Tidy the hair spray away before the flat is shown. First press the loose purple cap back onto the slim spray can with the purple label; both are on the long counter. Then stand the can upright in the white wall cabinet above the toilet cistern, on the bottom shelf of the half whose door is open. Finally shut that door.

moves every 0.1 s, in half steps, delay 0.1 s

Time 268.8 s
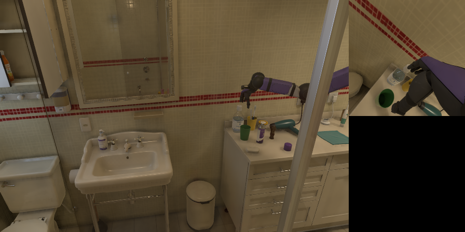C524 R616635606500600500485500599093t515490622i521603619m504605623r487605619l472601598e676593535

hold
R506508498503496500500
R515522493507492502500
R534538482512486503500
R552548473516480505500
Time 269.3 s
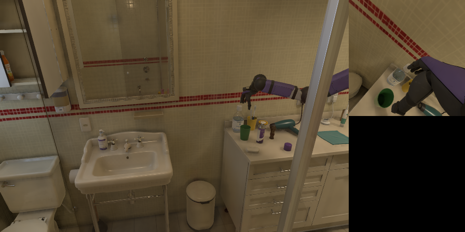C524 R619639604498600505480495598093t515490622i521603619m504605623r487605619l472602598e683602532

R572552462516478505500
R587548456515480503500
R592540452511482501500
R593532454507484502500
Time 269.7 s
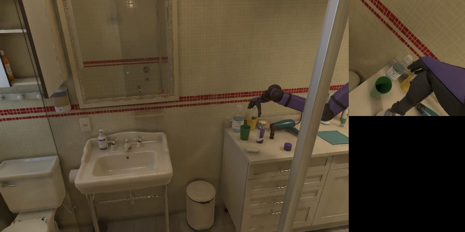C524 R637648596494599515465484592093t515490622i521603619m504605623r487605619l472602598e706623522

R591524455504488502500
R591520455500490500500
R589522455499492498500
R591526455496492498500
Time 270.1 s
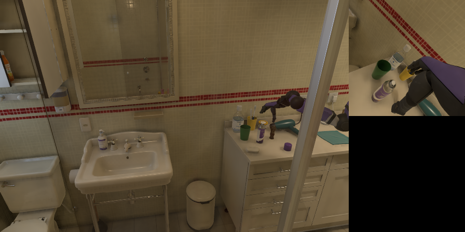C524 R656653587493598516458483589093t515490622i521603619m504605623r487605619l472602598e728632513

R589536452495494496500
R583546451493496498500t500501500i500499500m500499500r500499500
R572560450492496496500t500504501i500498501r500496500l500497501
R563570451489498496500t500515502i500493502m500496501r500494500l500496502
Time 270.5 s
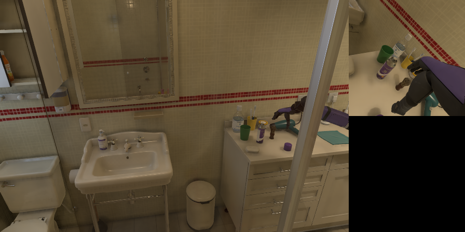C524 R674663576494599511454488588093t515491622i521602619m504604623r488604620l472601599e750634504

R547576456488500494500t500504500i500497501m500495500l500497501
R535580460488500494500t500501499i500498501r500496500l500499501
R521570469489500496500t500498498i500499500m500497499r500496500
R513556475492502496500t500502499m500496499
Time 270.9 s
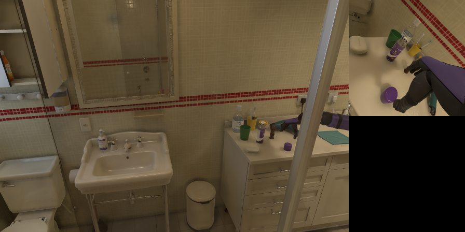C524 R683679567499600502454497589087t515497622i521599621m504599623r488598620l472598600e763633498

R503534485495502496500i500498501m500496500l500498501
R500514493i500500501l500497502
R499504498i500497501
hold
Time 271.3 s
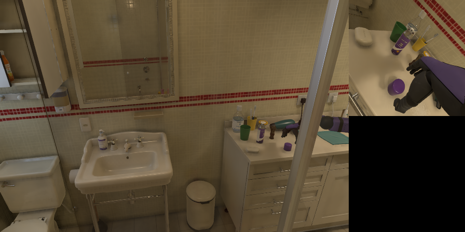C524 R683684565500600500455500589081t515500622i521597621m504595623r488596620l472596602e764633498

R500500500
hold
Rt500501500m500499500
R500508500t500503500i500498500r500498500l500498501
R500524500t500509501i500496501m500497500r500495500l500496502
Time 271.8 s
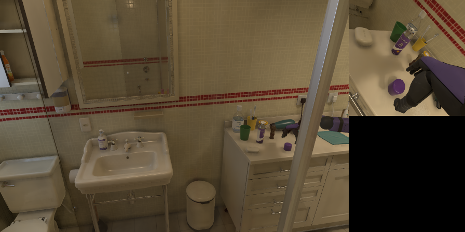C524 R683684565500600500455500589079t515501622i521594622m504595623r488595620l472595602e764633498

R502538499t500501500i500501500m500499500
R502548499t500507500i500496501m500496500r500495500l501496502
R500548500t500501500m500496500
R500542500t500502500m500495500
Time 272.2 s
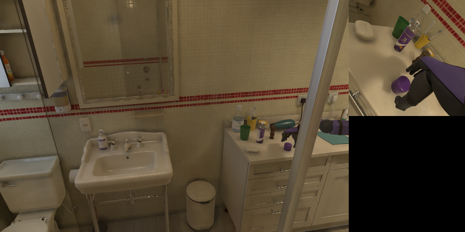C524 R683694565501600500455500589069t515507622i521590623m504591623r488590620l472590604e764633497

R500526500t500501500m500499500
Rt500508500i500496501m500498500
Rt500501500i500499500m500499500
R500500500t500505500i500496501m500497500r500494500l500497501
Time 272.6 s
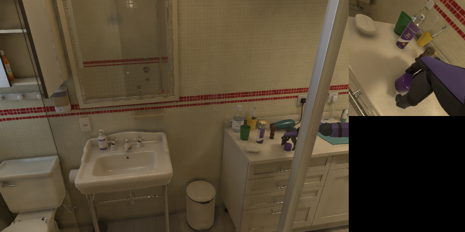C524 R683697565500600500455500589061t515511622i521587623m504588623r488589620l473589604e764632497

Rt500501500m500495500r500496500l500496501
Rm500495500r500496500l500496501
Rm500495500r500496500l500497501
Rt500501500m500495500r500495500l499500500
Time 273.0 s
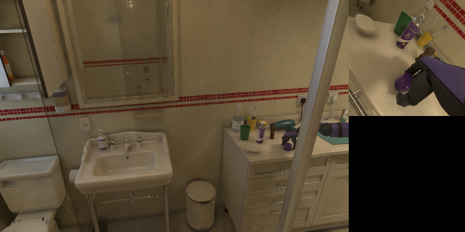C524 R683697565500600500455500589056t515512622i521584623m504583623r488584620l473585605e764632497

Rm500495500l500499500
Rt500502500i500503500m500495500r500495500l500497501
Rt500503500i500505500m500495500r500495500
Rt500503500m500495500r500495500l500499500
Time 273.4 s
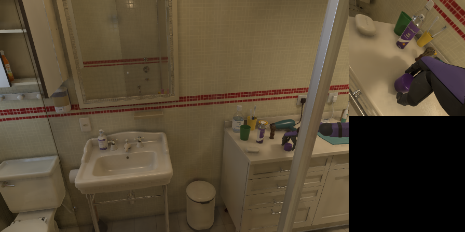C524 R683697565500600500455500589052t515514622i521586623m504577623r488578620l472582606e764632497

Rt500503500m500495500r500495500l500497501
Rt500503500m500495500r500495500l500496501
Rt500501499i500499500m500499499r500501500
Rt500508498i500495500m500498499
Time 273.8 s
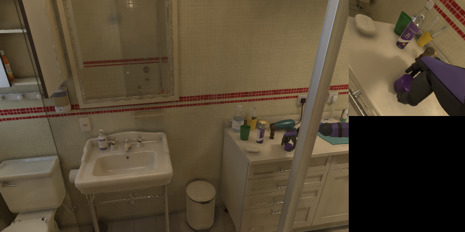C524 R683697565500600500455500589051t515516622i521589623m504574623r488573620l472579607e764632497

Rt501514497i500492501m500497499
Rm500495499
Rt500512498i500493500m500491498r500499500l500498500
Rt499510498m500489498
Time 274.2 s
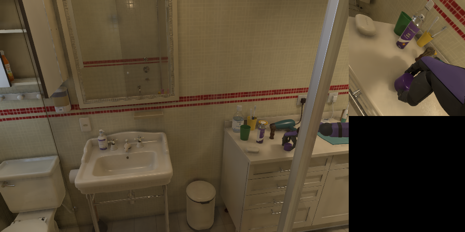C524 R683697565500600500455500589043t516521621i521581624m504577623r488576620l472578607e764632497

Rm501488497
Rt499511498m501487497r500498500l500499500
Rt499513497i500498500m501486497r500497500l500497501
R496488505
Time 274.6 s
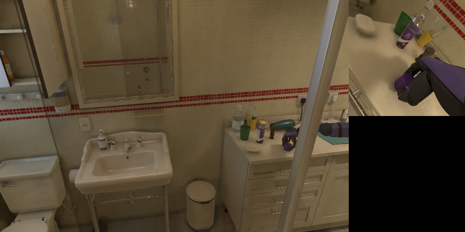C524 R683697565500600500455500589042t516520622i521578623m504576623r488573620l472575607e764632497

R489468516501498502500
R481446527502496503500
R480428533504496502500
R475414537505496504500
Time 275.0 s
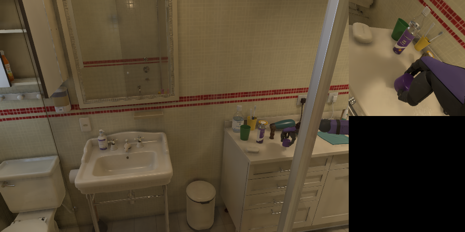C524 R680686570499600502453498588042t516520622i521578623m504576624r488572620l472573608e761633498

R469406539505496504500
R462406539506494501500
R452410542504494502500
R438422548501494502500
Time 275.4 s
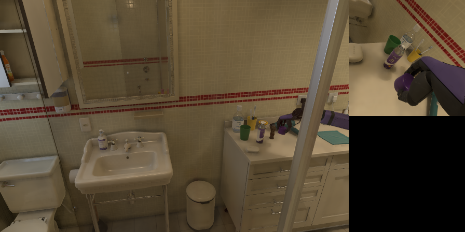C524 R672666578496600506449493586042t516520622i521578623m504576624r488572620l472573608e749634504

R426432552499492498500
R415448550496492495500t498514497r500499500
R409466545494494495500
R418484535494494495500
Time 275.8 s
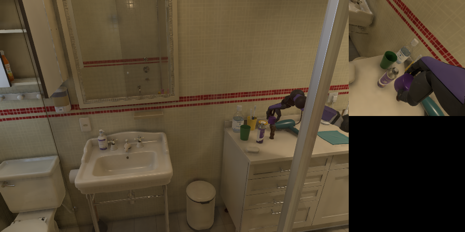C524 R654655588498600503445496583042t515520622i521577623m504576624r488571620l472573608e724630518

R438494525494494495500
R467502513
R485502507
R497502500
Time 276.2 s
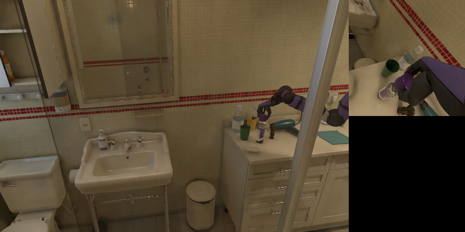C524 R645655592500600500443500582042t515520622i521577623m504576624r488571620l472573608e715627523

hold
hold
hold
R502516499t500517496i500497500m501485496
R502532496499500498500t500523494i500493500m501483495
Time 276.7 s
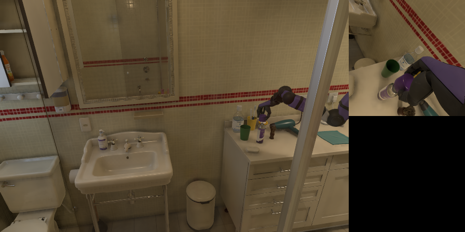C524 R645655592500600500443500582042t515520622i521577623m504576624r488571620l472573608e717627522

R504540495t501524493i500493499m501482495
R499536498502500499500t501527492i499491498m500480494r500497500l500497500
R502532499
R499528498i499492499
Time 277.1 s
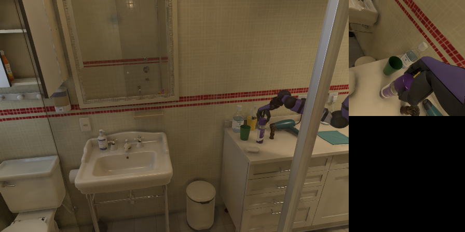C524 R646663591501600500443501582040t515520622i521576623m504575624r488570620l472571608e721629520

R500522497
R500516497
R504516495
R505520494
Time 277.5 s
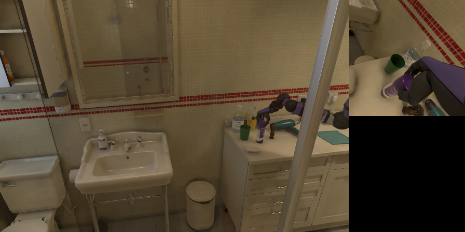C524 R645666591501600501443500582040t515520622i520576623m503575624r488568620l472570608e723630519

R506518495
Rt503528491i500490499m501484497
R503508498
R502500499
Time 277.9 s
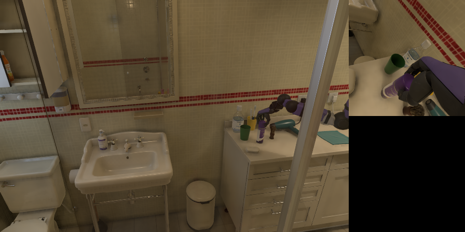C524 R646667591501600501443500582040t515521622i520576623m503575624r488568620l472570608e723630519

R501492502
R500484500
hold
R498492501t500527492m501483495
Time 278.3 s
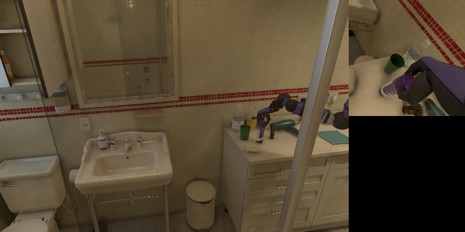C524 R646665591501600500443500582040t517521622i521576623m503576625r488568620l472570608e722630520

hold
R500498500
hold
hold
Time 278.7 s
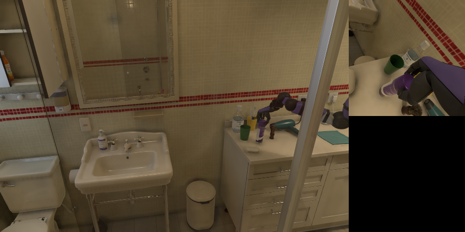C524 R646664591501600500443501582040t517521622i521576623m503576625r488568620l472570608e722629520

hold
hold
R497504500505500496500t499528491i500488499m502482495
R496508498508500494500
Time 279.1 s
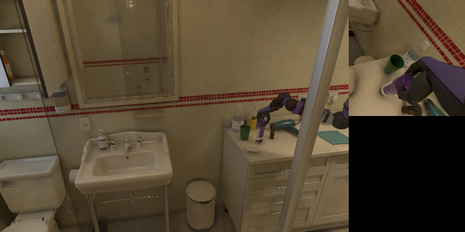C524 R646665591502600501443500582040t516521622i521576623m503576625r488568620l472570608e721629520

R498510497
R502514499
R503516498500500497500
R505518494
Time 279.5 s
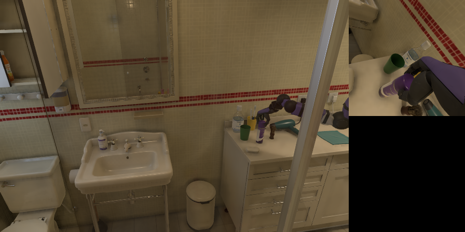C524 R645666591504600504443499582040t515521622i521576623m504576625r488568620l472570608e721629519

R507522492
R510524493
R511524494t503529490m500482495
hold
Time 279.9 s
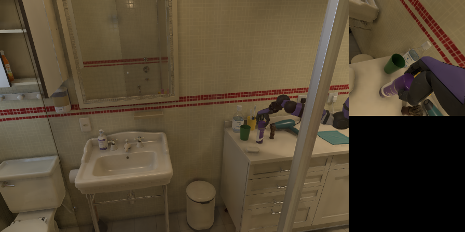C524 R645667590504600505442498582040t515521622i521576623m504576625r488568620l472570608e721629519

R510514500
R507506502
R505502504
R502498503
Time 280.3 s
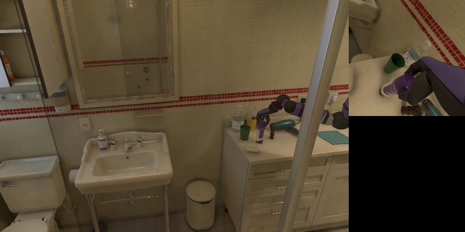C524 R645667591505600504442499582040t516521622i521576623m503576625r488568620l472570608e721629519

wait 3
Rt500515496i500494499m501491498
Rt500500499i501500500m500499500
Rt500498500i500502500m500502500r500502500l500502500
Rt500498500i500503500m500503500r500503500l500503500
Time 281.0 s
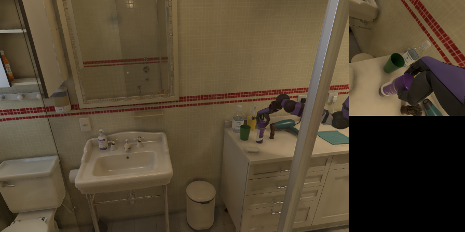C524 R645666591505600504443500582042t516519622i522577623m503577625r488568620l472570608e720629519

Rt500497500i499504500m500504499r500505500l500504500
Rt500494500i500507500m500508499r500511500l500511498
Rt499491500i500508500m500509498r500515500l500513497
Rt499493500i500504500m501505499
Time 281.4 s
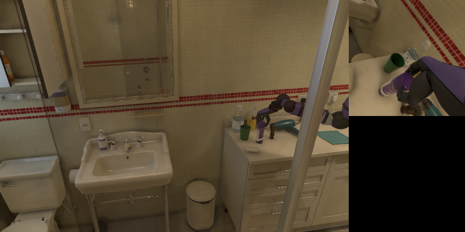C524 R645666591505600504443500582053t517515622i521583623m503583624r488576620l472578607e720629519

hold
Rt499499500m501499500
R500498500501502504500t499490500i500509498m500508499r500510500l500508497
R499494498500506510500t500488500i500511498m500511499r500510500l500511496
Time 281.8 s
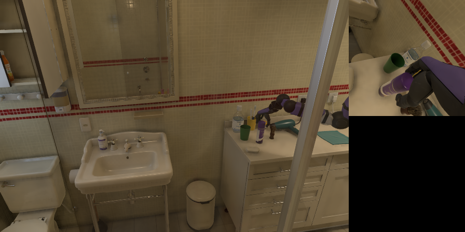C524 R645666591505600504443499582062t515509622i521586623m504586623r488586620l472586605e721629519

R499492498501512517500i500510498r500510500l500508497
R499486498500518523500m500505500r500505500l500505498
R500484497501520527500
R498480497502522532500
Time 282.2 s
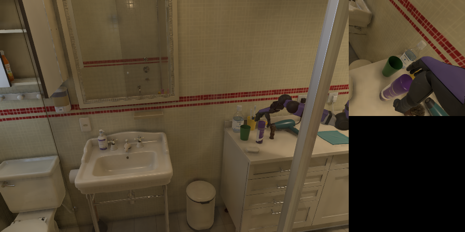C524 R645664590491600504452492587084t515498622i521597621m504597623r488597620l472596601e726631517

R498482497500522533500
R498484497500522533500
R499484498502522532500
R499486496502522532500
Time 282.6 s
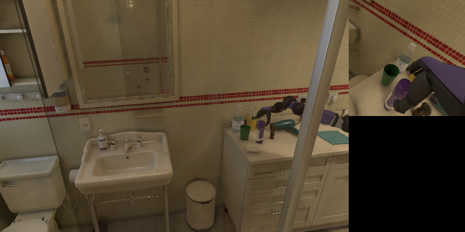C524 R643660590469595508470483594085t515498622i521597621m504598623r488598620l472597601e733633513

R498490497500522533500
R500496497500520533500
R502500499501520534500
R502506499500520536500
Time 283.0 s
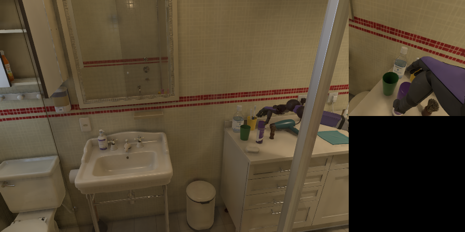C524 R642658590449585514490478597085t515498622i521597621m504598623r488598620l472597601e739634509

R502510499500518536500t500502500i500503499m500499500
R502514499500516536500t500507501i500501500m500498500
R504518499500516536500t500501500r500499500l500499501
R506524501500514536500
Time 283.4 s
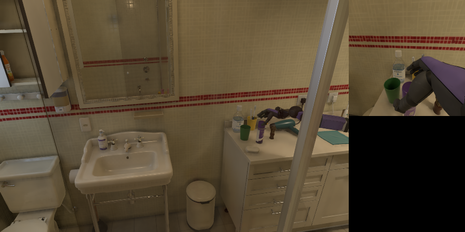C524 R642659590431569522509478597081t515501622i521599620m504596623r488598620l472597601e744634507

R507528500501514537500t500499500i500497501m500498500r500497500l500498501
R510530500501514537500i500499500m500499500
R507532500501512537500t500508500i500497501m500497500r500497500l500498501
R508538501501512537500t500502500i500497501m500498500
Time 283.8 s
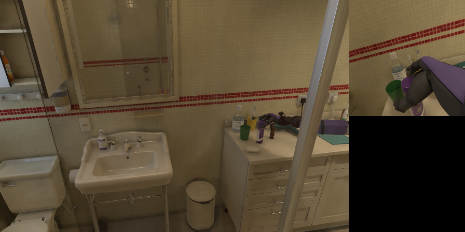C524 R643664590417548529524483596080t515500622i521597621m504595623r488595620l472595602e747634505

R508544501499510538500t500502500i500495501m500497500r500498500l500498501
R507546502499510538500t500502500i500498500
R508548504501510537500t500511500i500495501m500496500r500498500l500498501
R508548504501508534500t500501500m500499500
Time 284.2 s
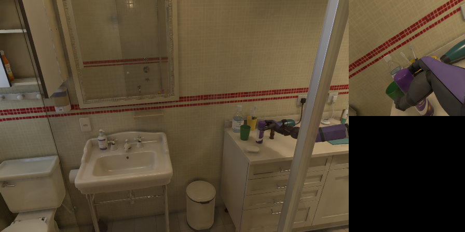C524 R645673591410524536535491593072t515505622i521592622m504592623r488593620l472593603e742634507

R508544504500508530500i500498501m500499500r500498500
R504534502499506526500l500499500
R502520499499504516500
R503508500499502506500
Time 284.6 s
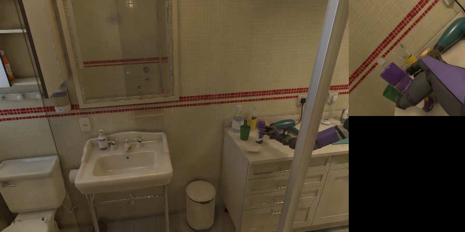C524 R646680592409504540540499591070t515506622i521590623m504591623r488591620l472591603e731633511

hold
hold
hold
Rt500505499i500495500m500495500r500497500l500503499
hold
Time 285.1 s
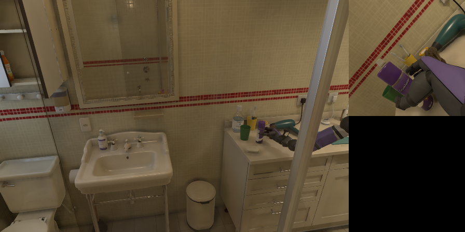C524 R646681592409503541541500591068t515506622i521589623m504590623r488590620l472591603e731633511

Rt500504500i500494500m500495500r500497500
Rt500503500i500494500m500495500r500497500
Ri500493500m500495500r500497500
Rt500498500i500493500m500495500r500496500l500504498
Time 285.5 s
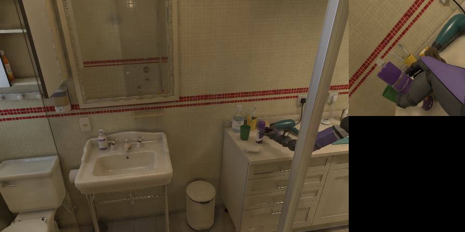C524 R646681592409503541541500591056t515511622i521581623m504583623r488586620l472593602e731633511

Rt500496500i500494500m500495500r500496500
Ri500495500m500495500r500496500l500504498
Ri500495500m500495500r500496500l500504498
Ri500496500m500495500r500495500l500504498
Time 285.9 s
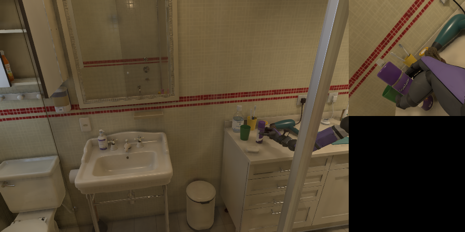C524 R646681592409503541541500591053t515507622i521574623m504577623r488582620l472598600e731633511

Ri500496500m500495500r500495500
Ri500496500m500495500r500495500
Ri500501500m500495500r500495500
Rm500495500r500494500
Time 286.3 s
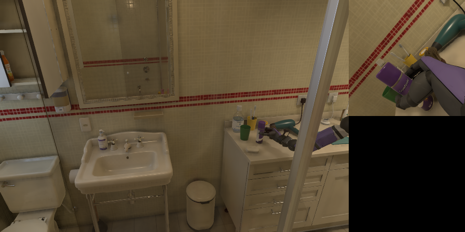C524 R646681592409503541541500591048t515507622i521570623m504571623r488576620l472601599e731633511

Rm500495500r500494500
Rt500504500i500497500m500500499r500492500
Rt500513500i500492499m500498499
Rt501523497i500487498m500495498
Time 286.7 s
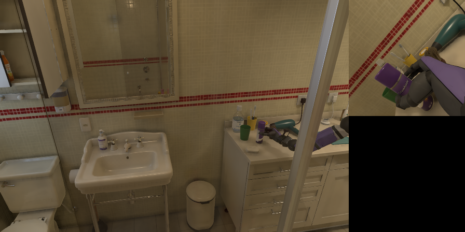C524 R646681592409503541541500591045t516510622i521570623m504569623r488569620l472601599e731633511

Rt501526495i499486497m500492497r500494498l500499500
Rt501524495m500491497r500492498
Rt501526493i499482496m500487496
Rr500493498
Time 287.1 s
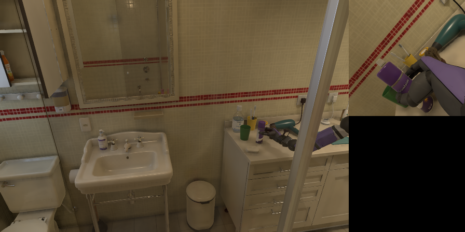C524 R646681592409503541541499591042t516512623i520569623m504569623r487568620l472600599e731633511

Rt500526493
hold
hold
R499480498
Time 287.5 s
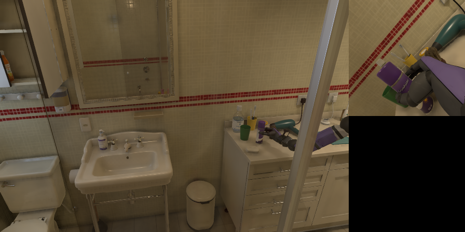C524 R646681592409503541541499591041t517512623i520568623m504568623r487568620l472600599e731633511

R498456497
R494430492500498500500t498527493m501489497r501495499
R487412487
R480400480501498502500
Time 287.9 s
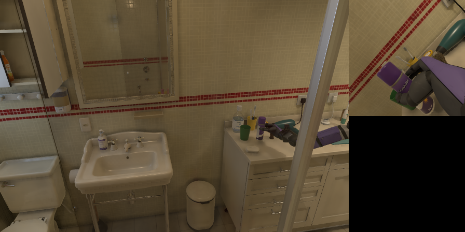C524 R645667590409504540540499592041t516512623i520568623m504568623r487568620l472600599e741634507

R469398473501496502500
R464400467500494500500
R464404462500494500500
R461408459501494502500
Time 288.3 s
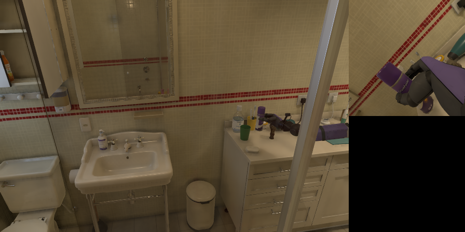C524 R638646583407504537537499593041t516512623i520568623m504568623r487568620l472600599e745634506

R457408457501494502500
R457412460501494502500
R461420462501494502500
R468436469
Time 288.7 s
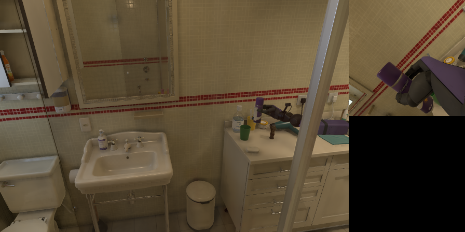C524 R629628574406503533533499594041t516512623i520568623m504568623r487568620l472600599e741634506

R477454477500496500500
R487474490t498527493r501494498
hold
hold
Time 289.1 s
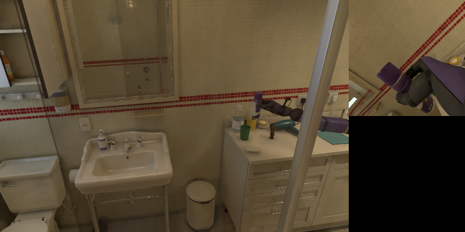C524 R626621571405503531531499595041t515512623i520568623m504568623r488568620l472600599e738634506

hold
B500501500
B500506499
Rt498527493r500495499 B500512499
B500519498
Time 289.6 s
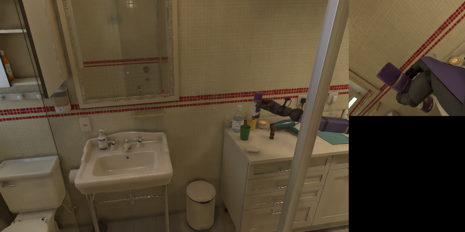C524 R625622571405503532532499595041t515512623i520568623m504568623r488568620l472600599e736634505

B500525497
B499531496
B499536496
B500542495
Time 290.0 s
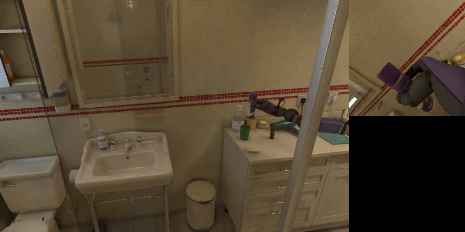C524 R614622570405503532532499595041t514512623i520568623m504569623r487569620l472600599e724634503

B499547494
B498552494
B499556493
B499560493
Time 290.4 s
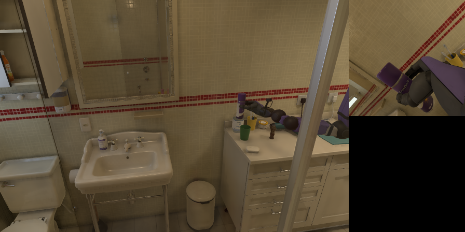C524 R595622569406503534534499594041t514512623i520568623m504569623r487569620l472600599e702634501

B497564492
B496567492
B497569492
B497571492
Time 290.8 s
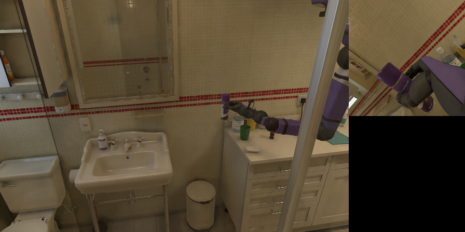C524 R569622568407503536536499593041t514512623i520568623m504569623r487569620l472600599e674634496

B495573491
B494574491
B495574491
B494574491
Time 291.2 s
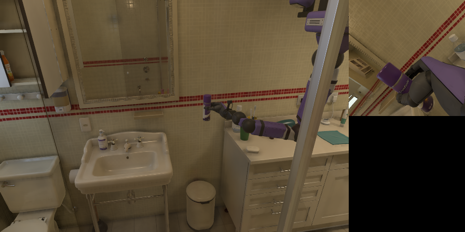C524 R540622566408503539539499592041t514512623i520568623m504569623r487569620l472600599e643634492

B493573491
B493572492
Rt500527493 B493570492
B493567492
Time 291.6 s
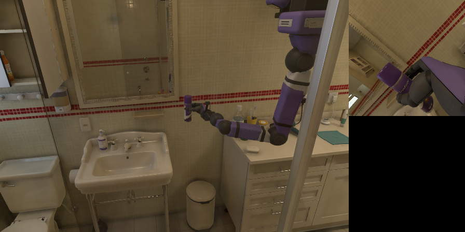C524 R510621564409503541541499591041t514512623i520568623m504569623r487569620l472600599e612634487

B493564492
B492561493
B492558493
B493554493
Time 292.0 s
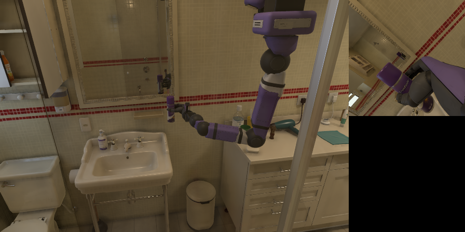C524 R485621562410503543543499590041t514512623i520568623m504569623r487569620l472600599e585634483

B494549494
B494543495
B494538496
R502500499 B495532496
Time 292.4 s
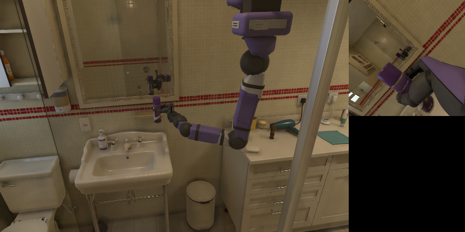C524 R466621561411503545545499590041t514512623i520568623m504569623r487569620l472600599e566634481

B496527497
B497521497
B498515498
B499508499
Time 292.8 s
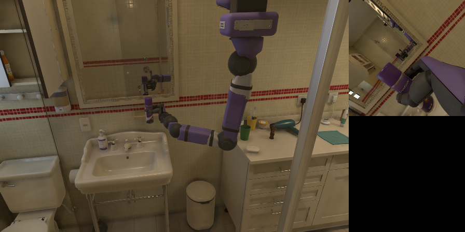C524 R456621561411503545545499589041t514512623i520568623m504569623r487569620l472600599e557634479

B499503500
B499504499
B499510499
B497517498
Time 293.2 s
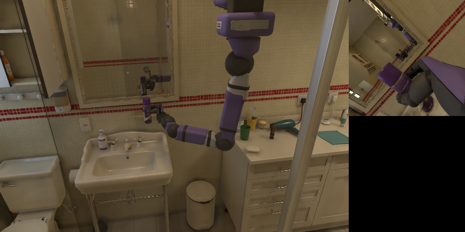C524 R454622561411503546546499589041t514512623i520568623m504569623r487569620l472600599e554634479

B496524497
B495530496
B494535495
Rt501527492i500484496 B493540495
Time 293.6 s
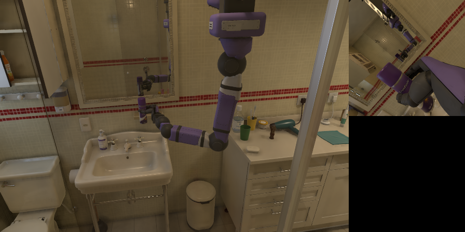C524 R444621560411503546546499589041t514512623i520568623m504569623r487569620l472600599e542634477

B492545494
B491550493
B490554492
B489558492
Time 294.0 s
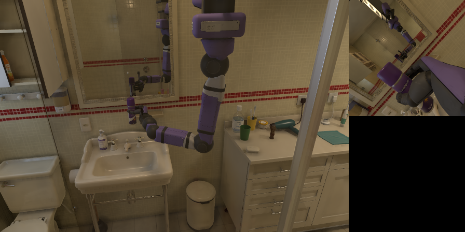C524 R426621559412503548548499588041t515513623i521569623m504569624r487569620l472600599e521634474

B488562492
B487565492
B486567491
B485569490
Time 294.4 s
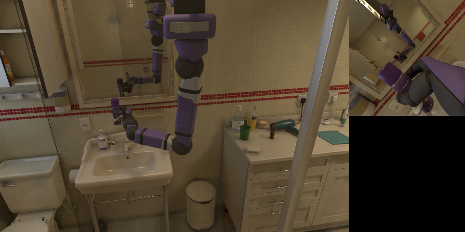C524 R401621558414503550550499586041t516513623i521569623m504569624r487569620l472600599e494634470

B484571490
B483572490
B483572490
B483572490
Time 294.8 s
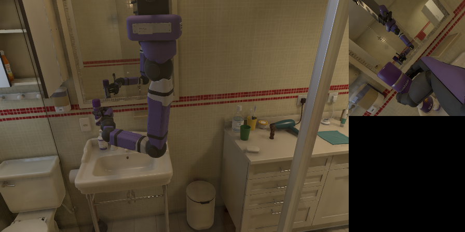C524 R372621556415503553553499585041t516513623i521569623m504569624r487569620l472600599e462634466

B482571491
B481570491
B481569491
B481567490
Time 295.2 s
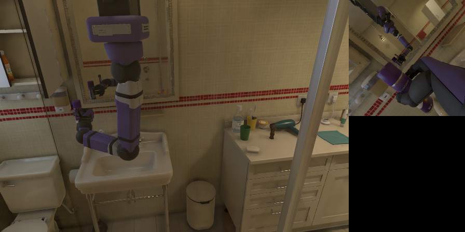C524 R344621554417503555555499583041t516513623i521569623m504569624r487569620l472600599e432634461

B482564491
B483560492
B483556492
Rt499526492i500483496m500488496r501495499 B483553492
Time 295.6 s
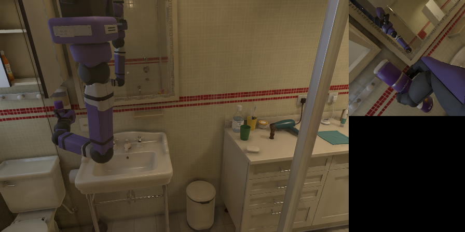C524 R319621552418503557557499582041t516513623i521569623m504569624r487569620l472600599e405634457

B485549493
B486544494
B487539495
B489534495
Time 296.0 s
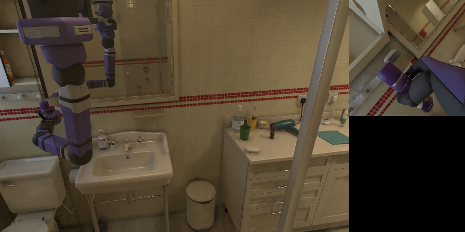C524 R300621551419503559559499581041t515513623i521569623m504569624r488569620l472600599e384634454

B491528496
B492522497
B494517498
B497511498
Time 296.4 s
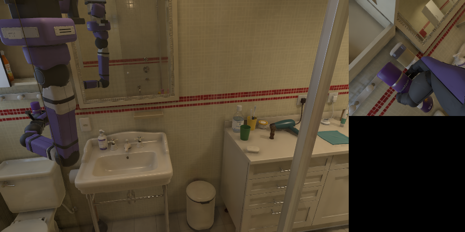C524 R289621550420503560560499580041t515513623i521569623m504569624r488569620l472600599e374634453

B498505499
hold
hold
hold
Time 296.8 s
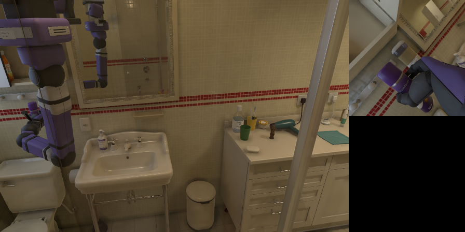C524 R287622550420503560560499580041t515513623i521569623m504569624r488569620l472600599e373634452

hold
hold
R494480505
R489458509
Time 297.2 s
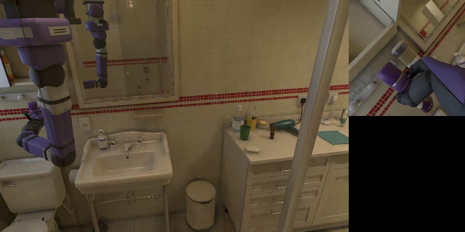C524 R287621550420503560560499580041t515513623i521569623m504569624r488569620l472600599e372634453

R482432516502500499500
R483416521t498526492
R486404521
R489398519
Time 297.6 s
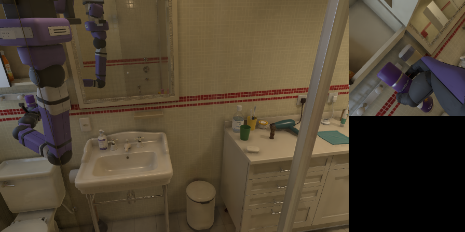C524 R284606554420503560560498580041t515513623i521569623m504569624r488569620l472600599e364632457

R492394516
R495392516502500499500
R496392518
R496392518
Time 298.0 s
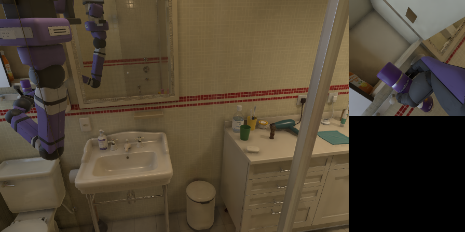C524 R282583557420504560560498580041t515513623i521569623m504569624r488569620l472600599e350628464

R498392517
R501392517
R500392520
R498398527
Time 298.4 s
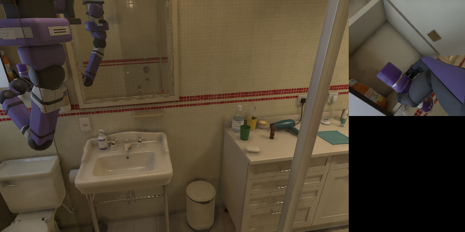C524 R282560561420504560560498580041t515513623i521569623m504569624r488569620l472600599e334618473

R493432556
R486470587
R486500597
R485514589
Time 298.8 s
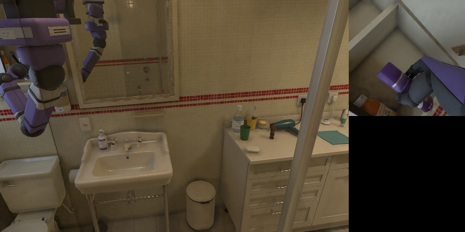C524 R280548575420504560560497580041t515513623i521569623m504569624r488569620l472600599e329609485

R490522569
R491524547
R495530524
R500530510
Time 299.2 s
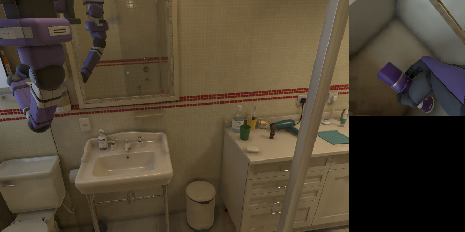C524 R277552588420504560560497580041t515513623i521569623m504569624r488569620l472600599e332610489

R501520502
hold
hold
R500504500t499520496i499487497m501491497r500496499l500499501
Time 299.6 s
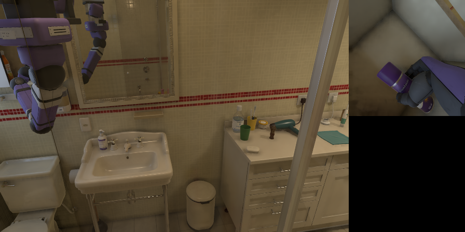C524 R277555589420503560560498580041t515513623i521569623m504569624r488569620l472600599e334611489

Rt499507499i500496499m500497499r500499500l500500501
Rt500499500i500501500m500501500r500501500
Rt500498500i500502500m500502500r500502500l500500499
Rt499497500i500503500m500503500r500504500l500500499
Rt499496500i500504500m500504500r500505500
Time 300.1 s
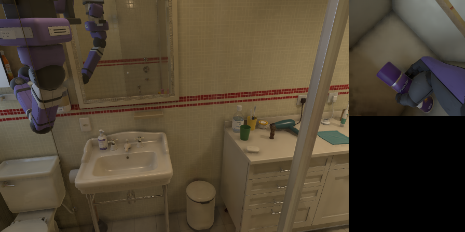C524 R277556589420503560560497580046t516510623i521571623m504571624r488571620l472600599e334611489

Rt499491499i500515500m500514499r500512500l500501499
Rt500495499m500514499r500512500
Rt500501499i500510500r500511499
Rt500505500
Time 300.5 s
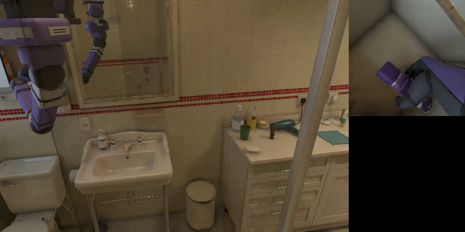C524 R277556589420504560560498580066t515503622i521585623m504584623r488583620l472601598e334611489

Rt500505500m500501500l500499501
hold
hold
hold
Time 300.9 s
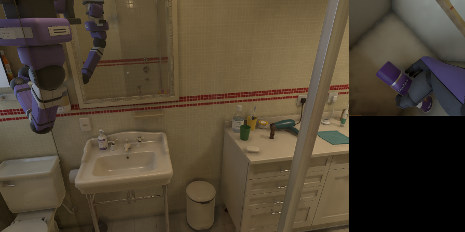C524 R277556589420503560560498580063t515509622i521586623m504587623r488587619l472600599e334611489

Rl500499501
Rl500498501
Rl500497502
Rl500496502
Rl500495502
Rl500495502
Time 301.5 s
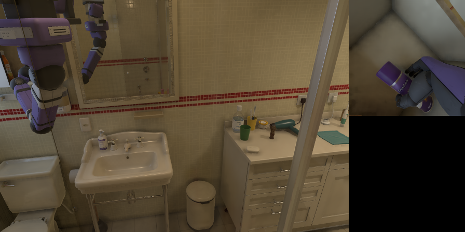C524 R277556589420503560560498580063t515509622i521586623m504587623r488587619l472595602e334611489

Rl500495502
Rl500498501
R503500498t500494500i500506499m500506500r500506500l501500500
R516500488t500492500i500507499m500507500r500507500l500503499
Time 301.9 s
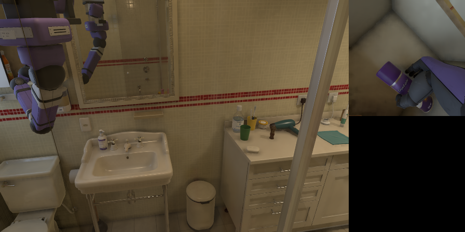C524 R278556589420503560560498580064t515508622i521587623m504588623r488588619l472592603e334611489

R531500471l500502499
R540502447498504501500m500503500r500503500
R540508424500506503500
R527520406502510506500
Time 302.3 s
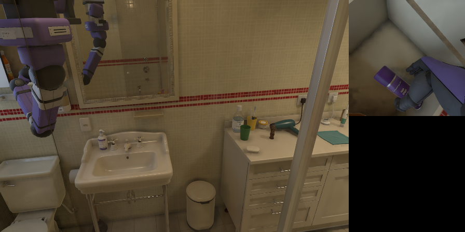C524 R285556578421503562562498579077t515502622i521593622m504594623r488594619l472594602e336615482

R518534403506514511500t500504500i500496501m500496500r500495500l500502499
R521556413512514516500t500505500i500495501m500495500l500496502
R532578430519512521500t500509500i500492501m500492500r500491500l500497502
R541590441527510525500t500510500i500488500m500488500r500488500l500496502
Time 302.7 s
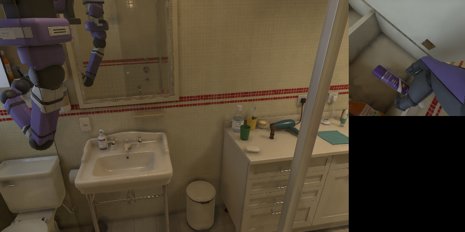C524 R291567560428489569569499572067t515506622i521588623m504589623r488589619l472592603e347626466

R541592448528506526500t500509500i500489500m500488500r500488500l500491503
R549590455528504526500t500507500i500490500m500488500r500488500l500490503
R554584461528502529500t500505500i500488500m500487500r500488500l501489503
R567576469528498529500t500505500i500488500m500487500r500488500l501489502
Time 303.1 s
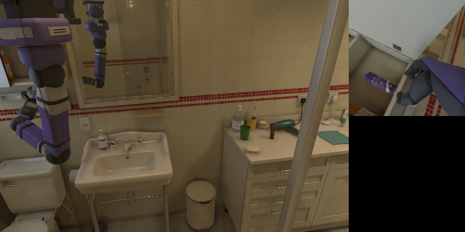C524 R302585550436462566572499569043t515516622i521574623m504574623r488574619l472581607e370634454

R580564476526494528500t500506500i500487500m500487500r500488500l500488501
R593546484522490526500t500507500i500494500m500494500r500495500l500488501
R601526493520486523500t500501500i500495500m500494500r500495500l500495500
R607512498519482521500t500505500i500495499m500494500r500495500l500495500
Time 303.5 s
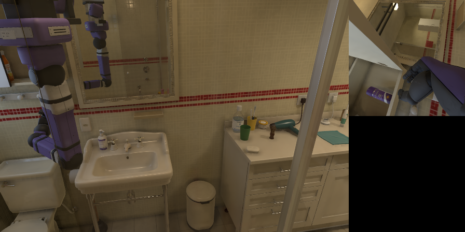C524 R321594546441440553567500574025t515522622i521563623m504562623r488564619l472568608e386634445

R607500498516482518500t500506500l500499500
R590470492512484516500i500496499m500494500r500495500l500495500
R569442488510488513500t500507500i500499500m500494500r500495500l500494500
R543420484t500507499r500495500l500493500
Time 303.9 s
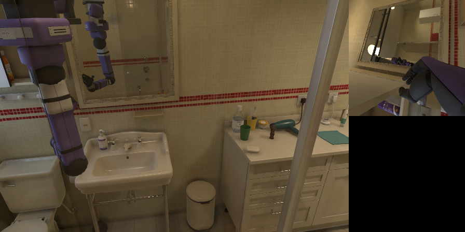C524 R341588544443428540557500582013t515528622i521558622m504555623r488557620l472564608e393632433

R522412483501498502500t500507499i500501500r500495500l500493500
R508422484t500506499i500497499l500494499
R503444488t500505500i500496499m500499500l500494499
R502472493t500504500r500499500
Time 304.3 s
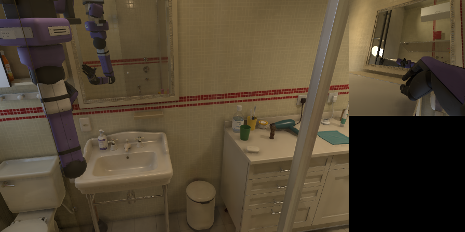C524 R344572541443428539557500582003t515536622i521556621m504552623r488552620l472555607e394632431

R502490499t500504501i500503501l500499500
Rt500504500i500498499
Rt500505500i500497499l501500500
R496500498t500505500i500497500
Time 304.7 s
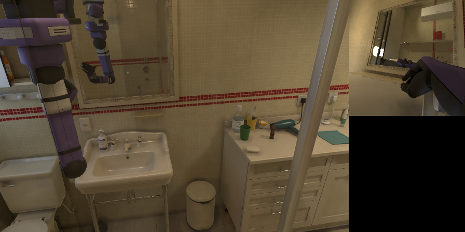C524 R344571541443428539557500582000t516541622i521554621m504551623r488552620l472554607e394632431

R481500495i500505502l500499500
R465500491i500504501
R452498487i500497499
R445496484498500497500t500506497i500495499m500498499
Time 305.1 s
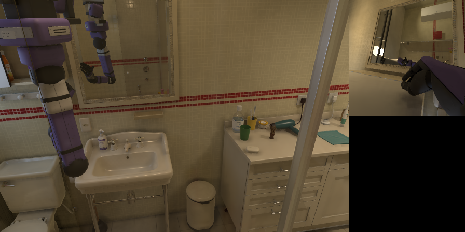C524 R338571539443428539557500582000t516543622i521557622m504551623r488552620l472553607e394632435

R433496486495500494500t501515492i499491497m501495497
R420496488495500491500t501513493i499494498m501496497r500497499l500499500
R414498496495502491500t501506498i500497499m500498499r500498499
R414498503493502490500t501505498i500497499
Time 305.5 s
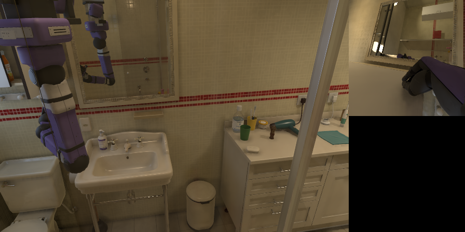C524 R322570537439432542557499582000t515546621i521555621m504551622r488551619l472553607e390634443

R415500515493500490500t501506497i500496499
R420500524493500490500t501508497i499495499
R427498536493500490500t501509496m501497498
R433498544493502490500t501510495i500494498
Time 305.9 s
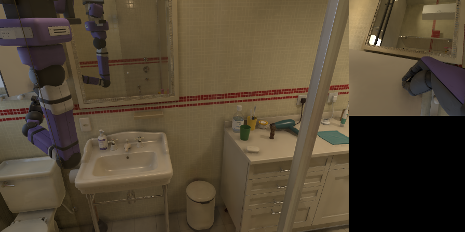C524 R304571541435439546558500582000t515546621i521555621m504550623r488550619l472553607e376634451

R439498549494502492500t502511495i500494498
R447498549494500492500t502512494i500493497m500496498r500499500
R460500546495500491500t502513494i499492497
R470502540495500494500t502514493
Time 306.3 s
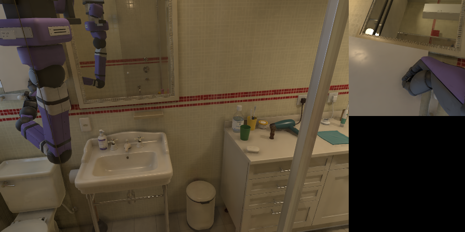C524 R293570552432445549559499581000t515547620i521555621m504550622r488550619l472553607e364632458

R475502539496500495500t502515493i499491497
R478500540496500495500t502516492i499490497m501495498
R482498539496502495500t503516492
R485498537496502495500t503517491i499488496r500499499
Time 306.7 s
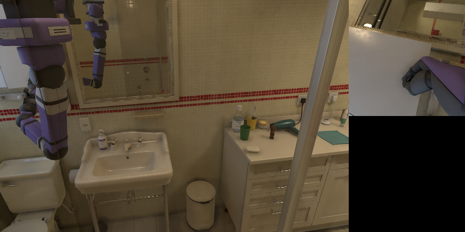C524 R288571560431448550559499581000t515548620i521556621m504550622r488550619l472553607e358630463

R490500523t503518490m500494497
R499500508t503520489i499488496
Rt503521488i499487495
Rt504521488m501494497
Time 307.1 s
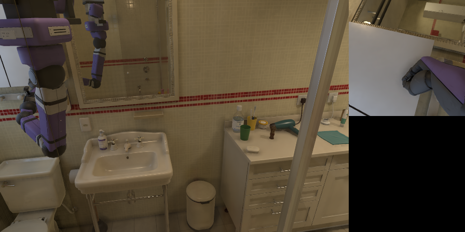C524 R287571563430450551559499580000t515548620i521555621m503549622r488548618l472553607e357630465

R500502497t504521488
R508512481i499486495
R516522462t504520488
R525534443t502508495i500495499m500503500r500508502l499506501
R528538435t501501499i500497499r500506501l500504501
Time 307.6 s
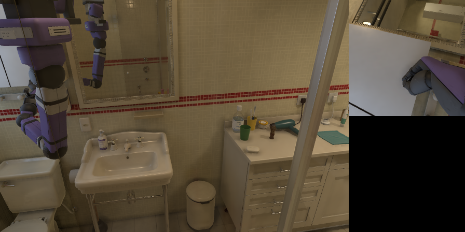C524 R289574558430450551559499580000t515548620i521555621m504550622r488549618l472553607e362632460

R528534438t500484502i500509502m500512501r500514501l499514501
R520526454t500474502i500518502m500522501r500522501l500518500
R509514475t501472502i501523502m500530501r500525500l500522499
R504504492t500469501i500523501m500529500r500527500l499523496
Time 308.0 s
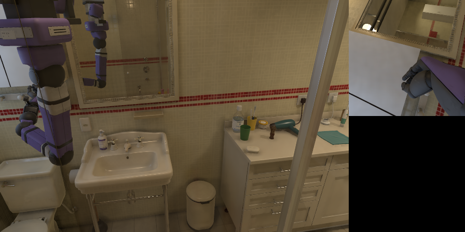C524 R294581546430450551559499580021t515531622i521567623m504566624r487568620l472570608e370634454

Rt500480500i500519499m500519499l500516496
Rt499486500i499512499m500509499l501510497
Rt500495499l501505498
Rl500502499
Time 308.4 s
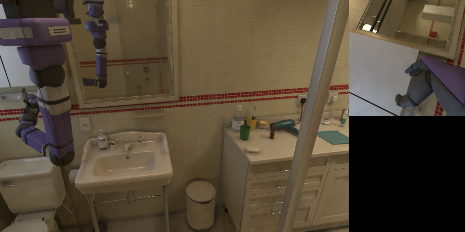C524 R294581546430450551559499580069t515506623i521589623m504590623r487590620l472589604e371634454

hold
hold
Rl501498501
hold
hold
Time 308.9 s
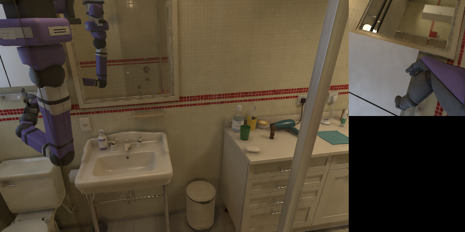C524 R294581546430450551559499580070t515505622i521590623m504590623r487590620l472590604e371634454

Rl499501500
Rl499502499
hold
hold
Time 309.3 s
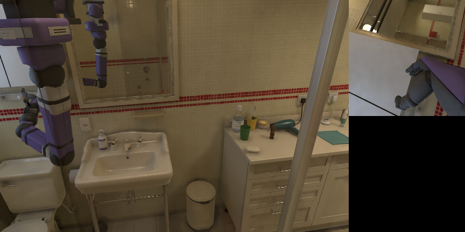C524 R294581546430450551559499580070t515505622i521590623m504590623r487590620l472590604e371634454

hold
hold
hold
hold
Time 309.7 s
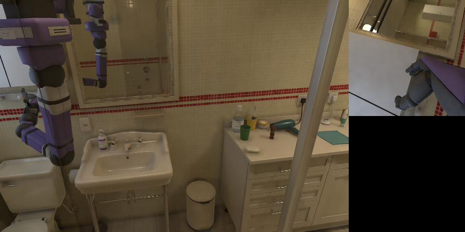C524 R294581546430450551559499580070t515505622i521590623m504590623r487590620l472591604e371634454

done
